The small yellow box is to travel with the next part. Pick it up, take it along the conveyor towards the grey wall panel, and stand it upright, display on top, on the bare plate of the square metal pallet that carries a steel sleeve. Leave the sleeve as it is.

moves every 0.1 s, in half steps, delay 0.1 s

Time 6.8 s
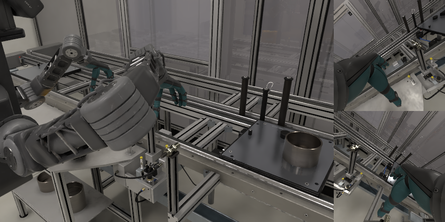C527 R497609470500600500563500577096t515488623i521606624m504606625r487607622e478557360 L428616544500600500437500423096t515512623i521394624m504394625r487393622e345626546

hold
B500500496
B500500490
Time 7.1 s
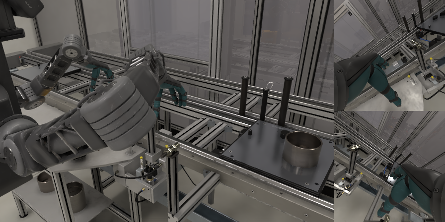C527 R497609470500600500564500577096t515488623i521606624m504606625r487607622e478557360 L428616544500600500436500423096t515512623i521394624m504394625r487393622e345626546

B500500485
B500500489
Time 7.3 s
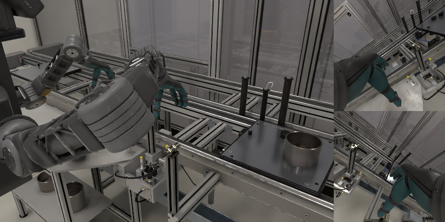C527 R498609467500600500565500576096t515488623i521606624m504606625r487607622e476557357 L430616542500600500435500424096t515512623i521394624m504394625r487393622e348626547

hold
hold
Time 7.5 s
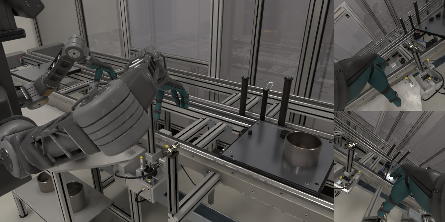C527 R499609466500600500566500575096t515488623i521606624m504606625r487607622e476557356 L431616542500600500434500425096t515512623i521394624m504394625r487393622e349626547

L483512507500502500500e472500510 B500500500
L464526513500504500500e437498520
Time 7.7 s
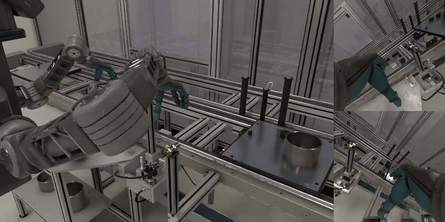C527 R499609466500600500566500575096t515488623i521606624m504606625r487607622e476557356 L431617542500600500434500425096t515512623i521394624m504394625r487393622e347626547

L440544521500508500500e392492528
L425554528500512500500e366484527
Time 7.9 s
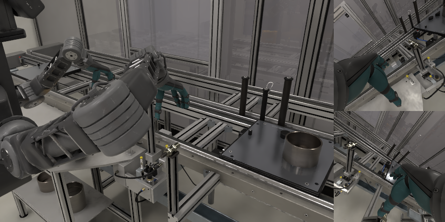C527 R499609466500600500566500575096t515488623i521606624m504606625r487607622e476557356 L425621544500600500432500427096t515512623i521394624m504394625r487393622e338625550

L417562531498516501500e355494512
L416564531498516501500e361508494
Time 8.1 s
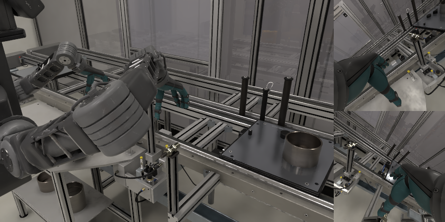C527 R499609466500600500566500575096t515488623i521606624m504606625r487607622e476558356 L417627548500600500428500430096t515512623i521394624m504394625r487393622e323624552

L418566528500518500500e364510482
L418570528500518500500e368510471
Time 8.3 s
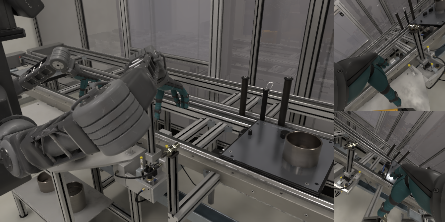C527 R499609466500600500566500575096t515488623i521606624m504606625r487607622e476557356 L409634550500600500424500435096t515512623i521394624m504394625r487393622e309625551

L417568531500518500500e369498462
L419566530500518500500
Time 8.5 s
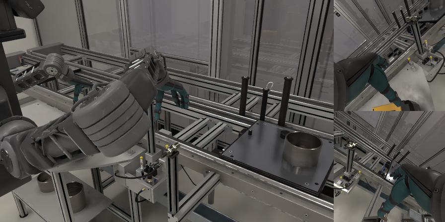C527 R499609466500600500566500575096t515488623i521606624m504606625r487607622e476558356 L400641554500600500420500440096t515512623i521394624m504394625r487393622e296626547

L418568528500518500500
L420570527498518501500
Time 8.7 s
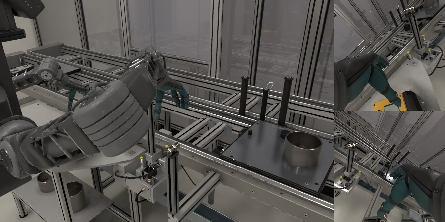C527 R499609466500600500566500575096t515488623i521606624m504606625r487607622e476558356 L392648556500600500416500445096t515512623i521394624m504394625r487393622e283621543

L422570526498516501500
L430566525500512500500
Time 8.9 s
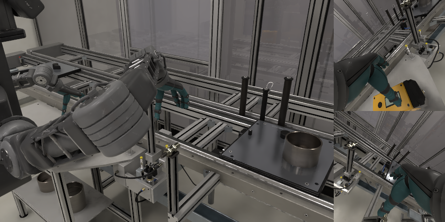C527 R499609466500600500566500575096t515488623i521606624m504606625r487607622e476558356 L384655559500600500413500450096t515512623i521394624m504394625r487393622e273613538

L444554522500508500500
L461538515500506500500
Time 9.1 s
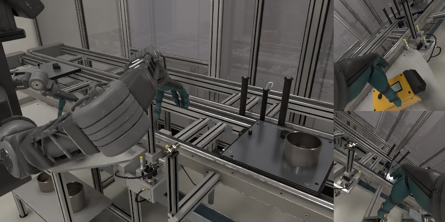C527 R499609466500600500566500575096t515488623i521606624m504606625r487607622e476558356 L378661561499600500412500453096t515512623i521394624m504394625r487393622e268604535

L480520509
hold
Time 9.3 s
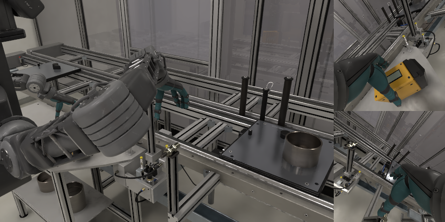C527 R499609466500600500566500575096t515488623i521606624m504606625r487607622e476558356 L376663562500600500411500454096t515512623i521394624m504394625r487393622e266600534

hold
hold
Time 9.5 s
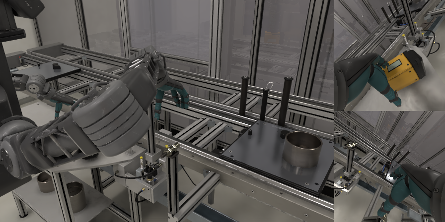C527 R499609466500600500566500575096t515488623i521606624m504606625r487607622e476557356 L376663563500600500411500454096t515512623i521394624m504394625r487393622e266600534

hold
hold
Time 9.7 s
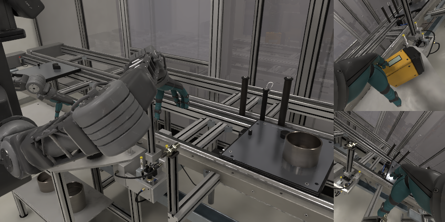C527 R499609466500600500566500575096t515488623i521606624m504606625r487607622e476557356 L376663563500600500411500454096t515512623i521394624m504394625r487393622e266600534

L517500499
L535500500500502500500
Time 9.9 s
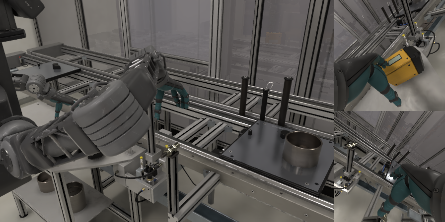C527 R499609466500600500566500575096t515488623i521606624m504606625r487607622e476557356 L376663563499600500411500454096t515512623i521394624m504394625r487393622e267602535

L559500501499504498500
L573500504500506500500
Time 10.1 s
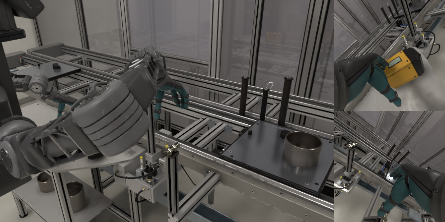C527 R499609466500600500566500575096t515488623i521606624m504606625r487607622e476557356 L382663563500600500411500455096t515512623i521394624m504394625r487393622e270611537

L580500503500506500500
L577498502500506500500
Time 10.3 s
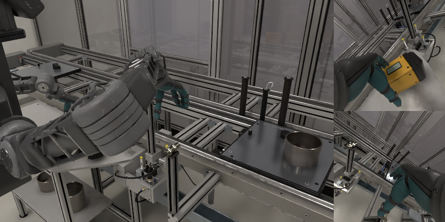C527 R499609466500600500566500575096t515488623i521606624m504606625r487607622e476557356 L390663563500600500410500457096t515512623i521394624m504394625r487393622e278622540

L559498501
L542498502502502499500
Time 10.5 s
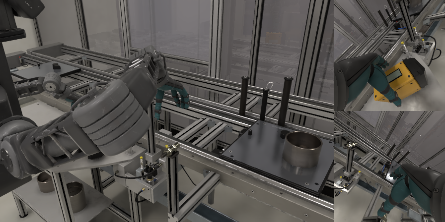C527 R499609466500600500566500575096t515488623i521606624m504606625r487607622e476557356 L397663563500600499409500459096t515512623i521394624m504394625r487393622e285628541

L520500500
hold
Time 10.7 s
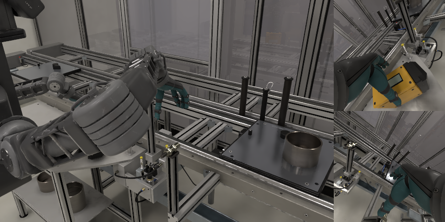C527 R499609466500600500566500575096t515488623i521606624m504606625r487607622e476557356 L399663563500600500409500459096t515512623i521394624m504394625r487393622e288630542

hold
hold
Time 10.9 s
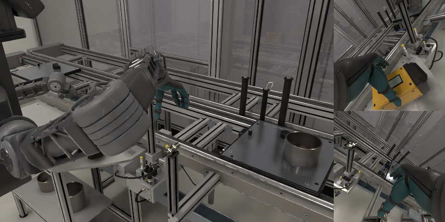C527 R499609466500600500566500575096t515488623i521606624m504606625r487607622e476557356 L399663563500600500409500459096t515512623i521394624m504394625r487393622e288630542

hold
L500516500
L497532499
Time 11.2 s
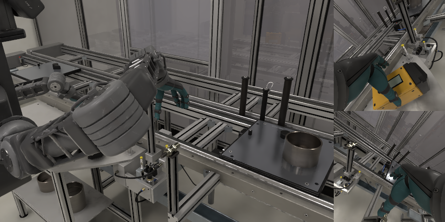C527 R499609466500600500566500575096t515488623i521606624m504606625r487607622e476557356 L399663563500600500409500459096t515512623i521394624m504394625r487393622e288630542

L497550499500498500500
L496556500
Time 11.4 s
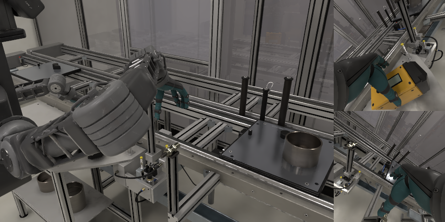C527 R499609466500600500566500575096t515488623i521606624m504606625r487607622e476557356 L399667563500600500409500459096t515512623i521394624m504394625r487393622e287631541

L498552501
L500536500
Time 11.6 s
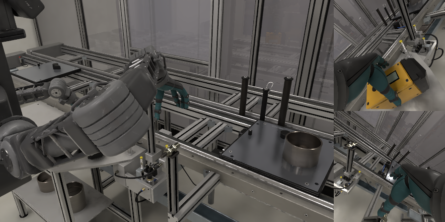C527 R499609466500600500566500575096t515488623i521606624m504606625r487607622e476557356 L399673563500600500409500458096t515512623i521394624m504394625r487393622e287632540

L500518500
hold
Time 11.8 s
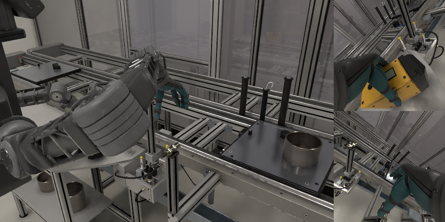C527 R499609466500600500566500575096t515488623i521606624m504606625r487607622e476557356 L399676563500600500409500458096t515512623i521394624m504394625r487393622e287633540

hold
Lt500495501i500505501m500506500r500506500
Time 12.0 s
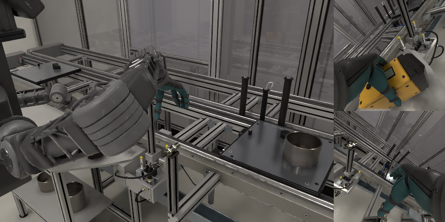C527 R499609466500600500566500575096t515488623i521606624m504606625r487607622e476557356 L399676563500600500409500458096t515512623i521394624m504394625r487393622e286633540

Lt500489501i500512501m500512500r500512500
Lt500487501i500514501m500512500r500512500
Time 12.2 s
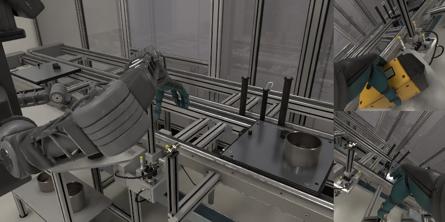C527 R499609466500600500566500575096t515488623i521606624m504606625r487607622e476557356 L399676563500600500409500458091t515506624i521401625m504400625r488400622e286633540

Lt500487500i500512500m500512500r500512500
Lt500488500i500496500m500512500r500512500
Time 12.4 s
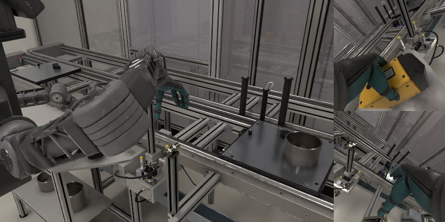C527 R499609466500600500566500575096t515488623i521606624m504606625r487607622e476557356 L399676563500600500409500458077t515499624i521407625m504406625r488407622e287633540

Lt500494501i500503501m500501500r500501500
Lt501478500i500513501m500504500r500503500
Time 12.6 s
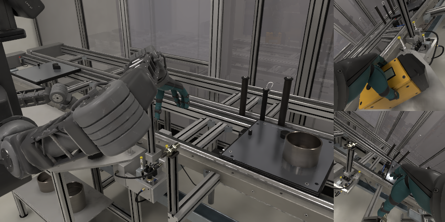C527 R499609466500600500566500575096t515488623i521606624m504606625r487607622e476557356 L399676563500600500409500458077t515498624i521406626m504407625r487407621e287633540

Lt502463496i499522499m500509499r500505500
Lt502459494i499523499m500512499r501507500
Li499523499m500513499
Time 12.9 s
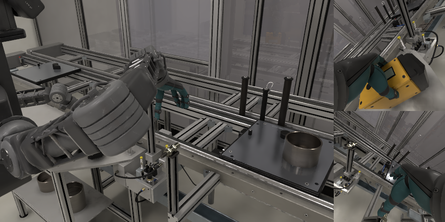C527 R499609466500600500566500575096t515488623i521606624m504606625r487607622e476557356 L399676563500600500409500458074t515496625i521408625m504407625r488407621e287633540

L500500500
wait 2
Le499492503
R500494500 L500494500
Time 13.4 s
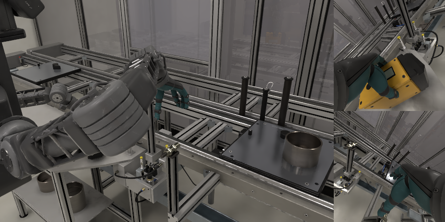C527 R499609466500600500566500575096t515488623i521606624m504606625r487607622e476557356 L399676563500600500409500458074t515496625i521408625m504407625r488407621e287633540

R500484500e500484500 L500484500e501480502
R500470500e500470500 L500470500e500470500
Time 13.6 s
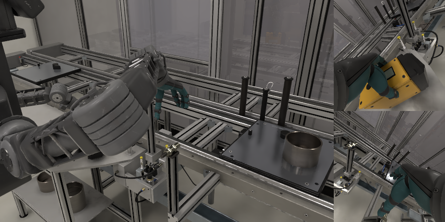C527 R499608466500600500566500575096t515488623i521606624m504606625r487607622e476557356 L398676563500600500409500458074t516496625i521407625m504407625r488407621e286632540

R500458500e500458500 L501450502e500458500
R501450502e500456500 L502434506e502452504
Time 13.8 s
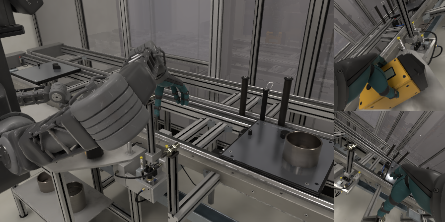C527 R499604466500600500566500575096t515488623i521606624m504606625r487607622e476552356 L398673562500600500409499458074t516496625i521408625m503407625r488407621e286628540

R502446504e498454501 L504422505e502448506
R501454502e500456500 L503432503500500500500e502452504
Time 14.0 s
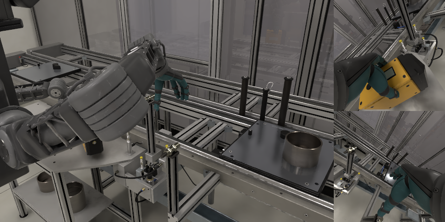C527 R499598466500600500566500575096t515488623i521606624m504606625r487607622e475548356 L398667562500600500409500458074t516496625i521408625m503407625r488407621e286623540

R501456502e500456500 L502438504t500460494m501513499e502452504
R501460502e500458500 L501448502e500454500
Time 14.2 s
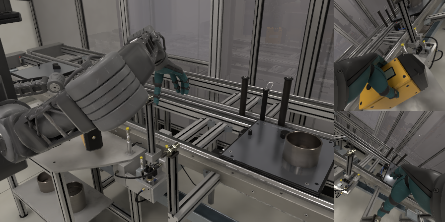C527 R499594466500600500566500575096t515488623i521606624m504606625r487607622e475543356 L398661562500600500409499458074t516496625i521408625m504407625r488407621e287618540

R501458502e500456500 L501446502e500454500
R501456502e500456500 L501446502e500454500
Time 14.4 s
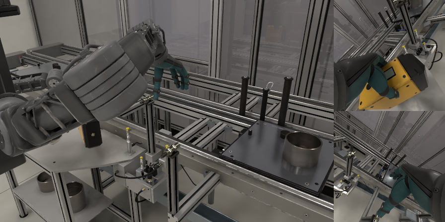C527 R499590466500600500566500575096t515488623i521606624m504606625r487607622e475539356 L398657562500600500409500458074t516496625i521408625m504407625r488407621e287614540

R501456502e500456500 L501448502e500454500
R501456502e500456500 L502446504e501452502
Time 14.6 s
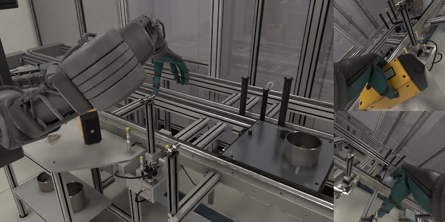C527 R499584466500600500566500575096t515488623i521606624m504606625r487607622e475535356 L398651562500600500409500458074t516496625i521408625m504407625r488407621e287610540

R498456501e500456500 L502446504e501452502
R500454500e500456500 L502444504e501452502
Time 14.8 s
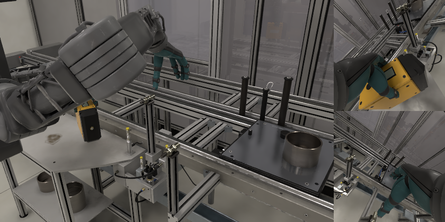C527 R499580466500600500566500575096t515488623i521606624m504606625r487607622e475530356 L398648563500600500409500458074t516496625i521408625m504407625r488407621e287605540

R501456502e500456500 L501446502e500454500
R501458502e500456500 L501448502e500454500
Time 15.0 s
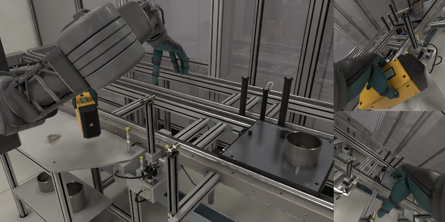C527 R499576466500600500566500575096t515488623i521606624m504606625r487607622e475526356 L398643563500600500409500458074t516496625i521408625m504407625r488407621e287601540

R501456502e500456500 L501446502e500452500
R501454502e500454500 L501446502t499460493i500523499e498452501
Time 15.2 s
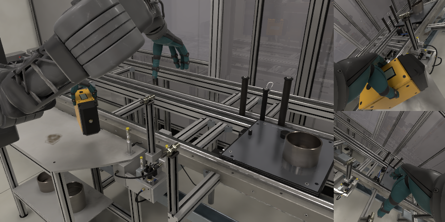C527 R499572466500600500566500575096t515488623i521606624m504606625r487607622e475521356 L398639563500600500409500458074t516496625i521408625m504407625r488407621e287596540

R501454502e500454500 L501444502e499452503
R499458503e500456500 L501448502e501454502
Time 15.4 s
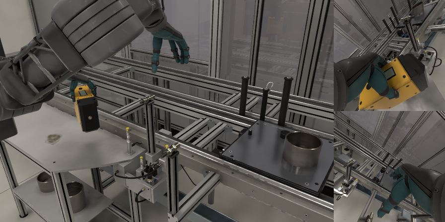C527 R499567466500600500566500575096t515488623i521606624m504606625r487607622e475516356 L398634562500600500409500458074t515496625i521408625m504407625r488407621e287591540

R501464502e502458499 L501454502e500456500
R501474502e502466499 L501464502e499462498
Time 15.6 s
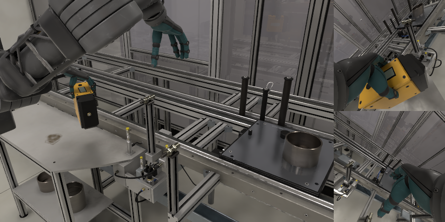C527 R499563466500600500566500575096t515488623i521606624m504606625r487607622e476512356 L398630562500600500409500458074t515496625i521408625m504407625r488407621e287587540

R500488500e502482499
hold
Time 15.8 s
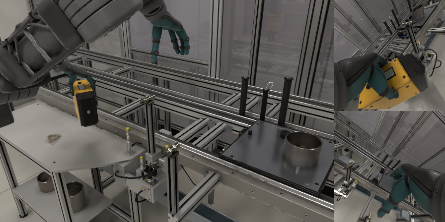C527 R499562466500600500566500575096t515488623i521606624m504606625r487607622e476510356 L399629562500600500409500458074t515496624i521408625m504407625r488407621e287585540

hold
hold
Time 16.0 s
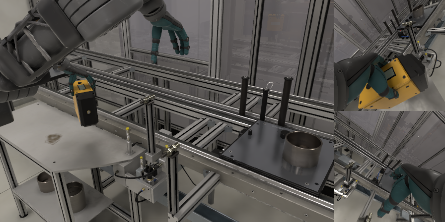C527 R499562466500600500566500575096t515488623i521606624m504606625r487607622e476510356 L398629562500600500409500458074t514497624i521408625m504407625r488407621e287585540

hold
R501498502
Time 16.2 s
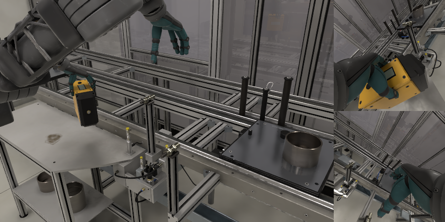C527 R499562466500600500566500575096t515488623i521606624m504606625r487607622e476510356 L398629562500600500409500458074t514497624i521408625m504407625r488407621e287585540

R501498502 B502500500
Lt502460494r500507501 B508500500
B519501500
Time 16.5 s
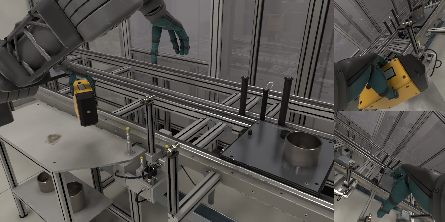C527 R499562466500600500566500575096t515488623i521606624m504606625r487607622e476510357 L399629563500600500409500458074t515497624i521408625m504407625r488407621e287585541

B532501500
B544501500
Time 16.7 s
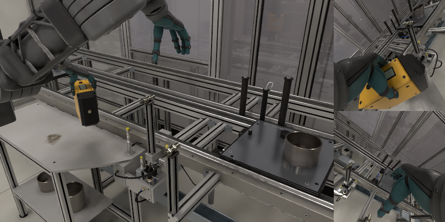C527 R501562469500600500566500575096t515488623i521606624m504606625r487607622e480510361 L401629566499600500409499458074t515497625i521408625m504407625r488407622e291585545

B554502500
B561502500
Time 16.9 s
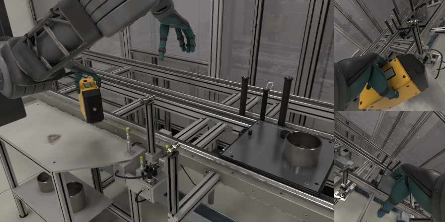C527 R508562477500600500566500575096t515488623i521606624m504606625r487607622e486510369 L407629573500600500409500458074t515497625i521408625m504407625r488407622e297585553

B567502500
B570502499
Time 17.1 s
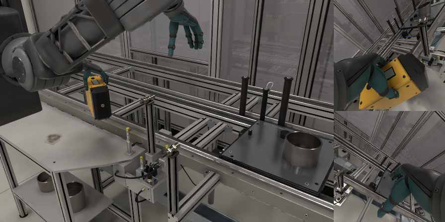C527 R515562487500600500566500575096t515488623i521606624m504606625r487607622e495510380 L415629583500600500409500458074t515497625i521408625m504407625r488407622e306585563

B571502499
B570502500
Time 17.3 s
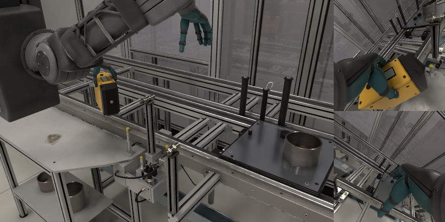C527 R525562498500600500566500575096t515488623i521606624m504606625r487607622e504510390 L425629594500600500409500458074t516497625i521408625m504407625r488407622e315585574

B567503500
B561502500
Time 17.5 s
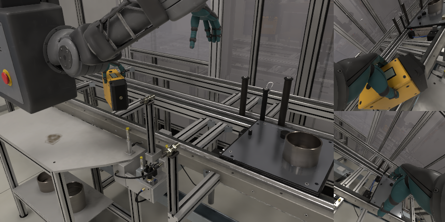C527 R534562508500600500566500575096t515488623i521606624m504606625r487607622e513510401 L434629605500600500409500458074t515497625i521408625m504407625r488407622e324585585

B554501500
B545501500
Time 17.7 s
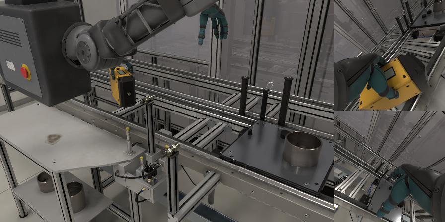C527 R542562518500600500566500575096t515488623i521606624m504606625r487607622e520510410 L441629615500600500409500458074t515497625i521408625m504407625r488407622e331585594

B534502500
B522501500
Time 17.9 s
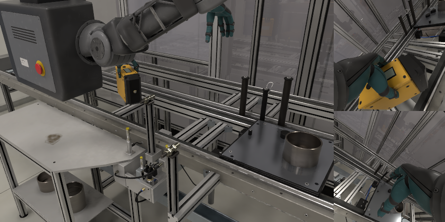C527 R547561525500600500566500575096t515488623i521606624m504606625r487607622e525510416 L447629621500600500409500458074t516497625i521408625m504407626r488407622e336585600

B510500500
B503500496
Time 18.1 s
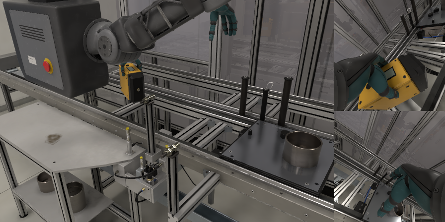C527 R550562528500600500566500575096t515488623i521606624m504606625r487607622e527510418 L449629625500600500409500458074t515497625i521408625m504407625r488407622e338585602

B501500489
B502500480
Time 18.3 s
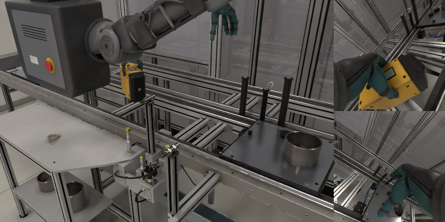C527 R550562527500600500566500575096t515488623i521606624m504606625r487607622e526510417 L450629624500600500409500459074t515497625i521408625m504407626r488407622e339585603

B505500471
B506501463
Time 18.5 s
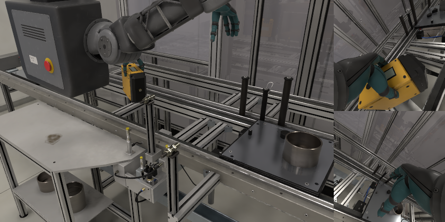C527 R551562523500600500569500573096t515488623i521606624m504606625r487607622e523510413 L455629623500600500408500462074t515497625i521408625m504407626r488407622e344585606

B508501454
B509501447
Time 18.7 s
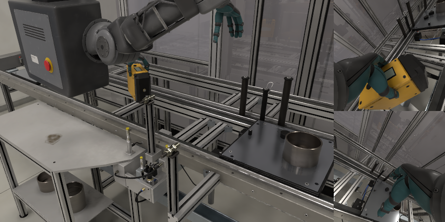C527 R554562517500600500572500569096t515488623i521606624m504606625r487607622e519510408 L463629622500600500406500467074t515497625i521408625m504407626r488407622e352585611

B510501440
B511502433
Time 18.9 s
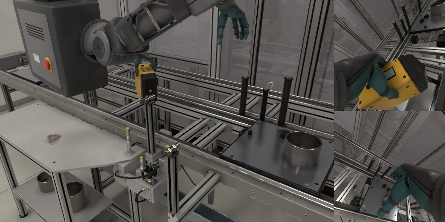C527 R556562507500600500578500563096t515488623i521606624m504606625r487607622e514510401 L474629619499600500403499474074t515497625i521408625m504407626r488407622e363585618

B512503427
B513504422
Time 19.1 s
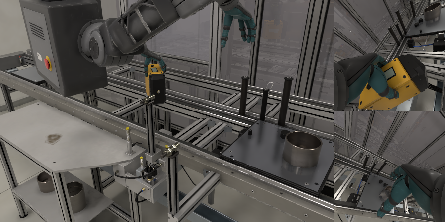C527 R559562495500600500583500555096t515488623i521606624m504606625r487607622e505510393 L487629615499600500401499484074t515497625i521408625m504408626r488407622e378585624

B514505419
B514505415
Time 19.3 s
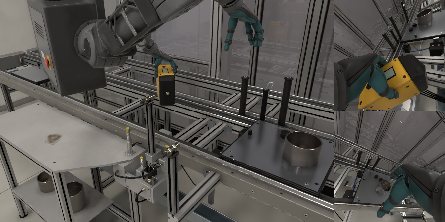C527 R560562482500600500589500546096t515488623i521606624m504606625r487607622e495510386 L502629608499600500400499495074t515497625i521408625m504407626r488407622e394585630

B514506413
B514508411
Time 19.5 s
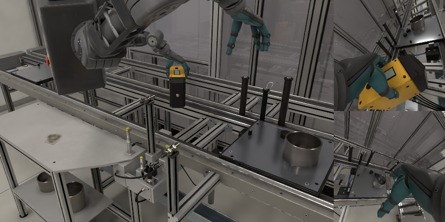C527 R559562467500600500594500535096t515488623i521606624m504606625r487607622e483510380 L517629600499600500400499507074t515497625i521408625m504408626r488407622e413585634

B514509410
B514509410
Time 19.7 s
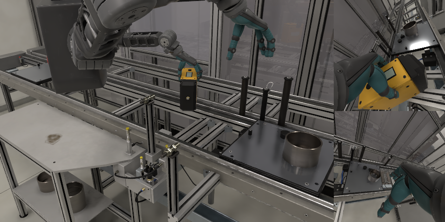C527 R556562453500600500597500523096t515488623i521606624m504606625r487607622e470510376 L531629590499600500402499519074t515497625i521408625m504408626r488407622e432585637

Li499523499r500505500 B512510412
B511511414
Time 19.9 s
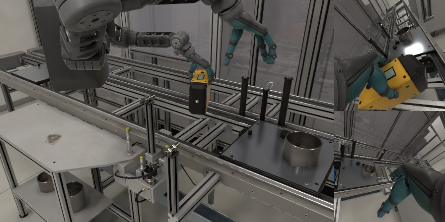C527 R552562439500600500599500510096t515488623i521606624m504606625r487607622e456510374 L544629578500600500405500531074t515497625i521408625m504407626r488407622e451585637

B510511417
B509510421
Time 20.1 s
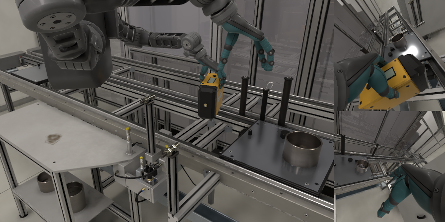C527 R544562427500600500600500498096t515488623i521606624m504606625r487607622e443510373 L553629565499600500409499542074t515497625i521408625m504408626r487407622e469585636

B508510426
B506510432
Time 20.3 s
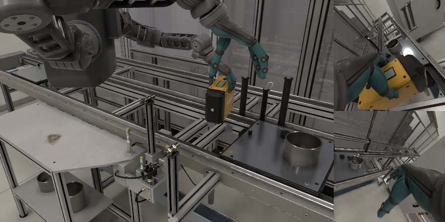C527 R537562416500600500599500487096t515488623i521606624m504606625r487607622e430510374 L561629553500600500415500552074t515497625i521408625m504408626r487407622e484585632

B505509438
B504508445
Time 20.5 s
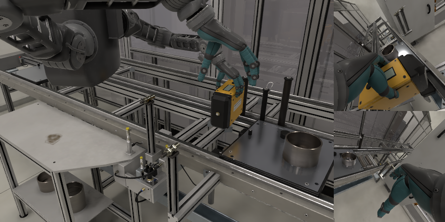C527 R529562408500600500598500478096t515488623i521606624m504606625r487607622e419510376 L566629542500600500420500560074t515496625i521408625m504408626r487407622e496585629

B504507452
B503506460
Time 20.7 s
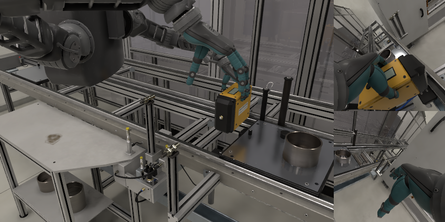C527 R523561402500600500596500471096t515488623i521606624m504606625r487607622e411510379 L570629533500600500425500566074t515496625i521408625m504408626r487407622e505585625

B502504468
B501503477
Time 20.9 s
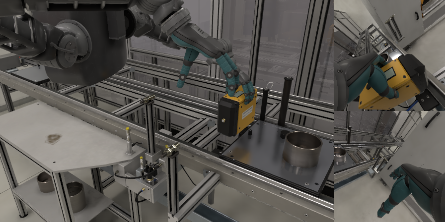C527 R518562398500600500594500466096t515488623i521606624m504606625r487607622e406510381 L572629527500600500428500570074t515497625i521408625m504408626r487407622e511585622

B500502486
hold
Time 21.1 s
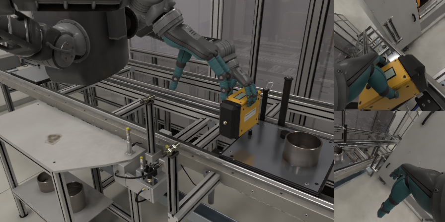C527 R514562396500600500593500463096t515488623i521606624m504606625r487607622e403510382 L572629523500600500430500572074t515497625i521408625m504408626r487407622e514585621

hold
hold
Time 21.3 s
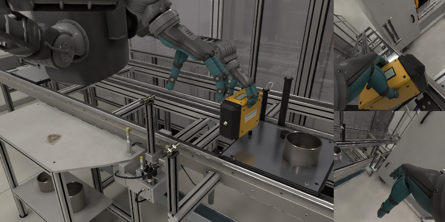C527 R514562396500600500593500462096t515488623i521606624m504606625r487607622e403510382 L572629522500600500431500572074t515497625i521408625m504408626r487407622e514585621

hold
hold
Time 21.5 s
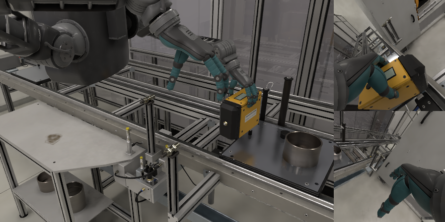C527 R514562396500600500593500463096t515488623i521606624m504606625r487607622e403510382 L572629522500600500431500572074t515497625i521408625m504408626r487407622e514585621

L521496498498498501500
L544500492496496502500
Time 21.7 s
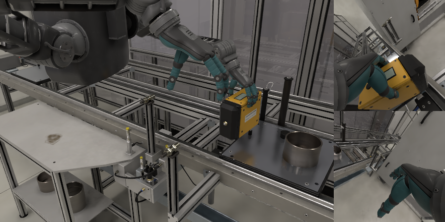C527 R514562396500600500593500463096t515488623i521606624m504606625r487607622e403510382 L572629523500600500431500572074t515497625i521408625m504408626r487407622e514585620

L573506487495490504500
L589512484493486505500
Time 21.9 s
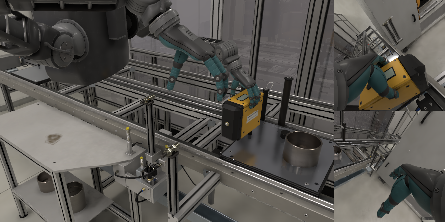C527 R514562396500600500593500463096t515488623i521606624m504606625r487607622e403510382 L577630521499600499429500571074t515497625i521408625m504408626r487407622e517588617

L597524483493488505500
L591536483494490502500
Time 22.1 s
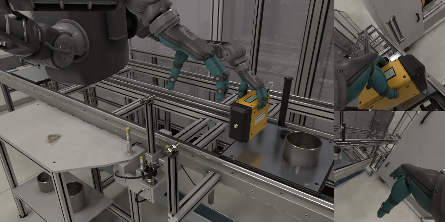C527 R514562396500600500593500462096t515488623i521606624m504606625r487607622e403510382 L586633520496600497426499567074t515497625i521408625m504408626r487407622e520591610

L564548488
L535554491
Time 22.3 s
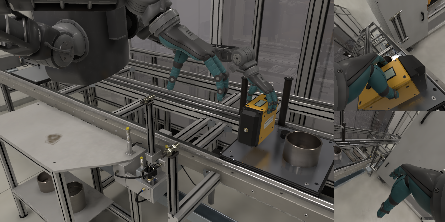C527 R514562396500600500593500462096t515488623i521606624m504606625r487607622e403510382 L595638518495600495424500565074t515496625i521408625m504408626r487407622e522594605

L514546496
L506528498
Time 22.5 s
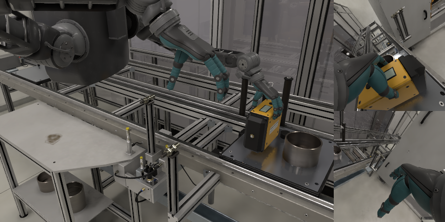C527 R514562396500600500593500463096t515488623i521606624m504606625r487607622e403510382 L597645517495600495424500565074t515497625i521408625m504408626r487407622e521596603

L504512500
L503508501
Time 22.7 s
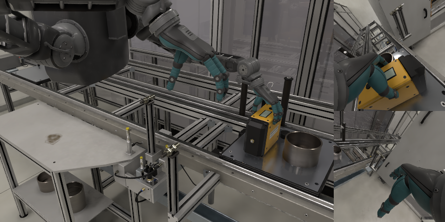C527 R514562396500600500593500463096t515488623i521606624m504606625r487607622e403510382 L598648517495600495424500565074t515497625i521408625m504408626r487407622e521597602

hold
hold
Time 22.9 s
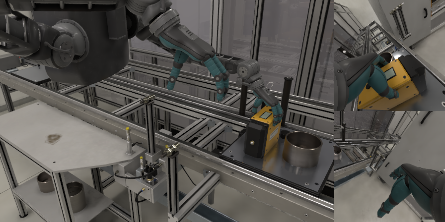C527 R514562396500600500593500463096t515488623i521606624m504606625r487607622e403510382 L598649517496600495424500565074t515497625i521408625m504408626r487407622e521597602

hold
L503502501t500479499i500512500m500506499r500503500
L502500499t501500500i500501500m500501500r500500501
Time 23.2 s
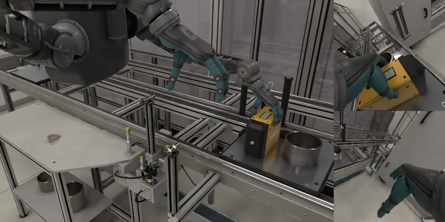C527 R514562396500600500593500463096t515488623i521606624m504606625r487607622e403510382 L598649517496600495424500565074t515497625i521408625m504408625r487407622e521597602

Lt500502500i500497500m500498500r500497500
L500496500t500503500i500495500m500495500r500495500
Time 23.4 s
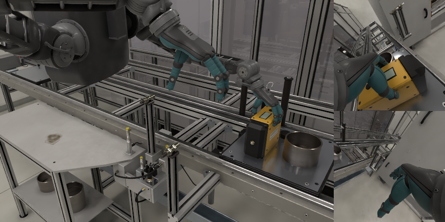C527 R514562396500600500593500463096t515488623i521606624m504606625r487607622e403510382 L598649517496600494424501565077t515500624i521408625m504408625r487407622e521597602

L500484500t500509500i500490500m500489500r500490500
L498466501t500513498m500488500r500489500
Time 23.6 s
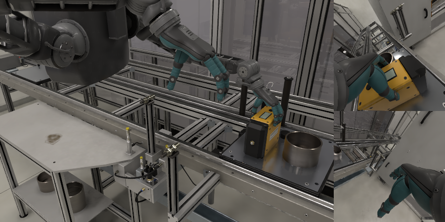C527 R514562396500600500593500463096t515488623i521606624m504606625r487607622e403510382 L598648517496600494424501565083t515502624i521404625m504404625r487403622e521597602

L499442503t500510498i500493499
L495424504t500503499
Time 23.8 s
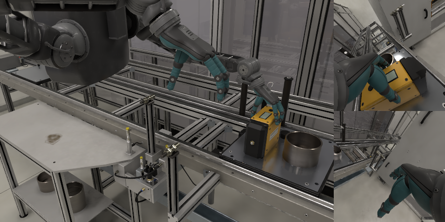C527 R514562396500600500593500463096t515488623i521606624m504606625r487607622e403510382 L598644517496600495424501565096t515511623i521397625m504395626r487395622e522595603

L488412512
L477412518
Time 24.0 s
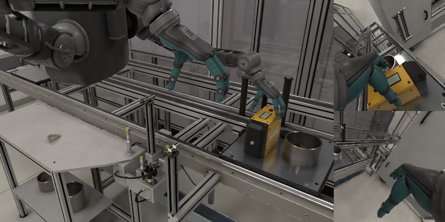C527 R514562396500600500593500463096t515488623i521606624m504606625r487607622e403510382 L598636517496600495424501565096t515513623i521396625m504394625r487394622e522592605

L467422529
L461432532
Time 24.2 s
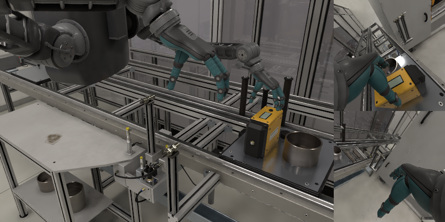C527 R514562396500600500593500463096t515488623i521606624m504606625r487607622e403510382 L595627520496600495424501565096t515512623i521396625m504394625r487394622e522589609

L465450530e487464542
L474466520
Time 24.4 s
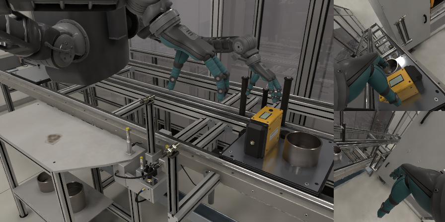C527 R514562396500600500593500463096t515488623i521606624m504606625r487607622e403510382 L591621523496600495424501565096t515512623i521396625m504394625r487394622e520586614

L487484510
L494494502
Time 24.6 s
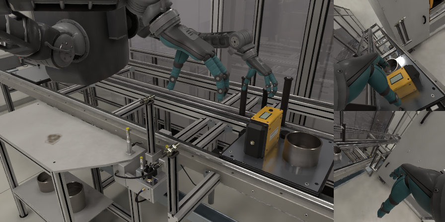C527 R514562396500600500593500463096t515488623i521606624m504606625r487607622e403510382 L589618525496600495424501565096t515512623i521396625m504394625r487394622e520584616

hold
hold
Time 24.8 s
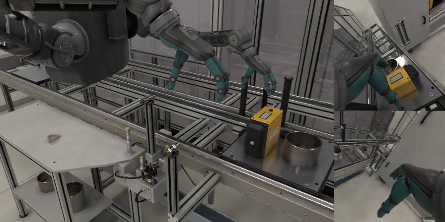C527 R514562396500600500593500463096t515488623i521606624m504606625r487607622e403510382 L588618525496600495424500565096t515512623i521396625m504394625r487394622e520584616

hold
hold
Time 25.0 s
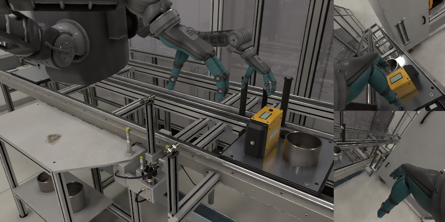C527 R514562396500600500593500463096t515488623i521606624m504606625r487607622e403510382 L588618525496600495424500565096t515512623i521396625m504394625r487394622e520584616

hold
hold
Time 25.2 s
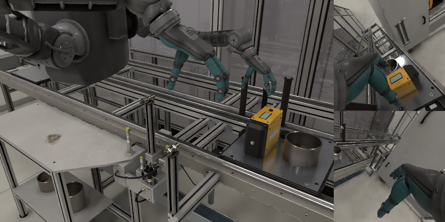C527 R514562396500600500593500463096t515488623i521606624m504606625r487607622e403510382 L588618525496600495424500565096t515512623i521396625m504394625r487394622e520584616

hold
hold
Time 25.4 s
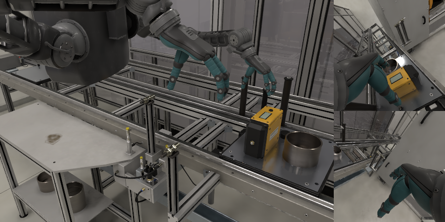C527 R514562396500600500593500463096t515488623i521606624m504606625r487607622e403510382 L589618525496600495424500565096t515512623i521396625m504394625r487394622e520584616

hold
hold
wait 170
done
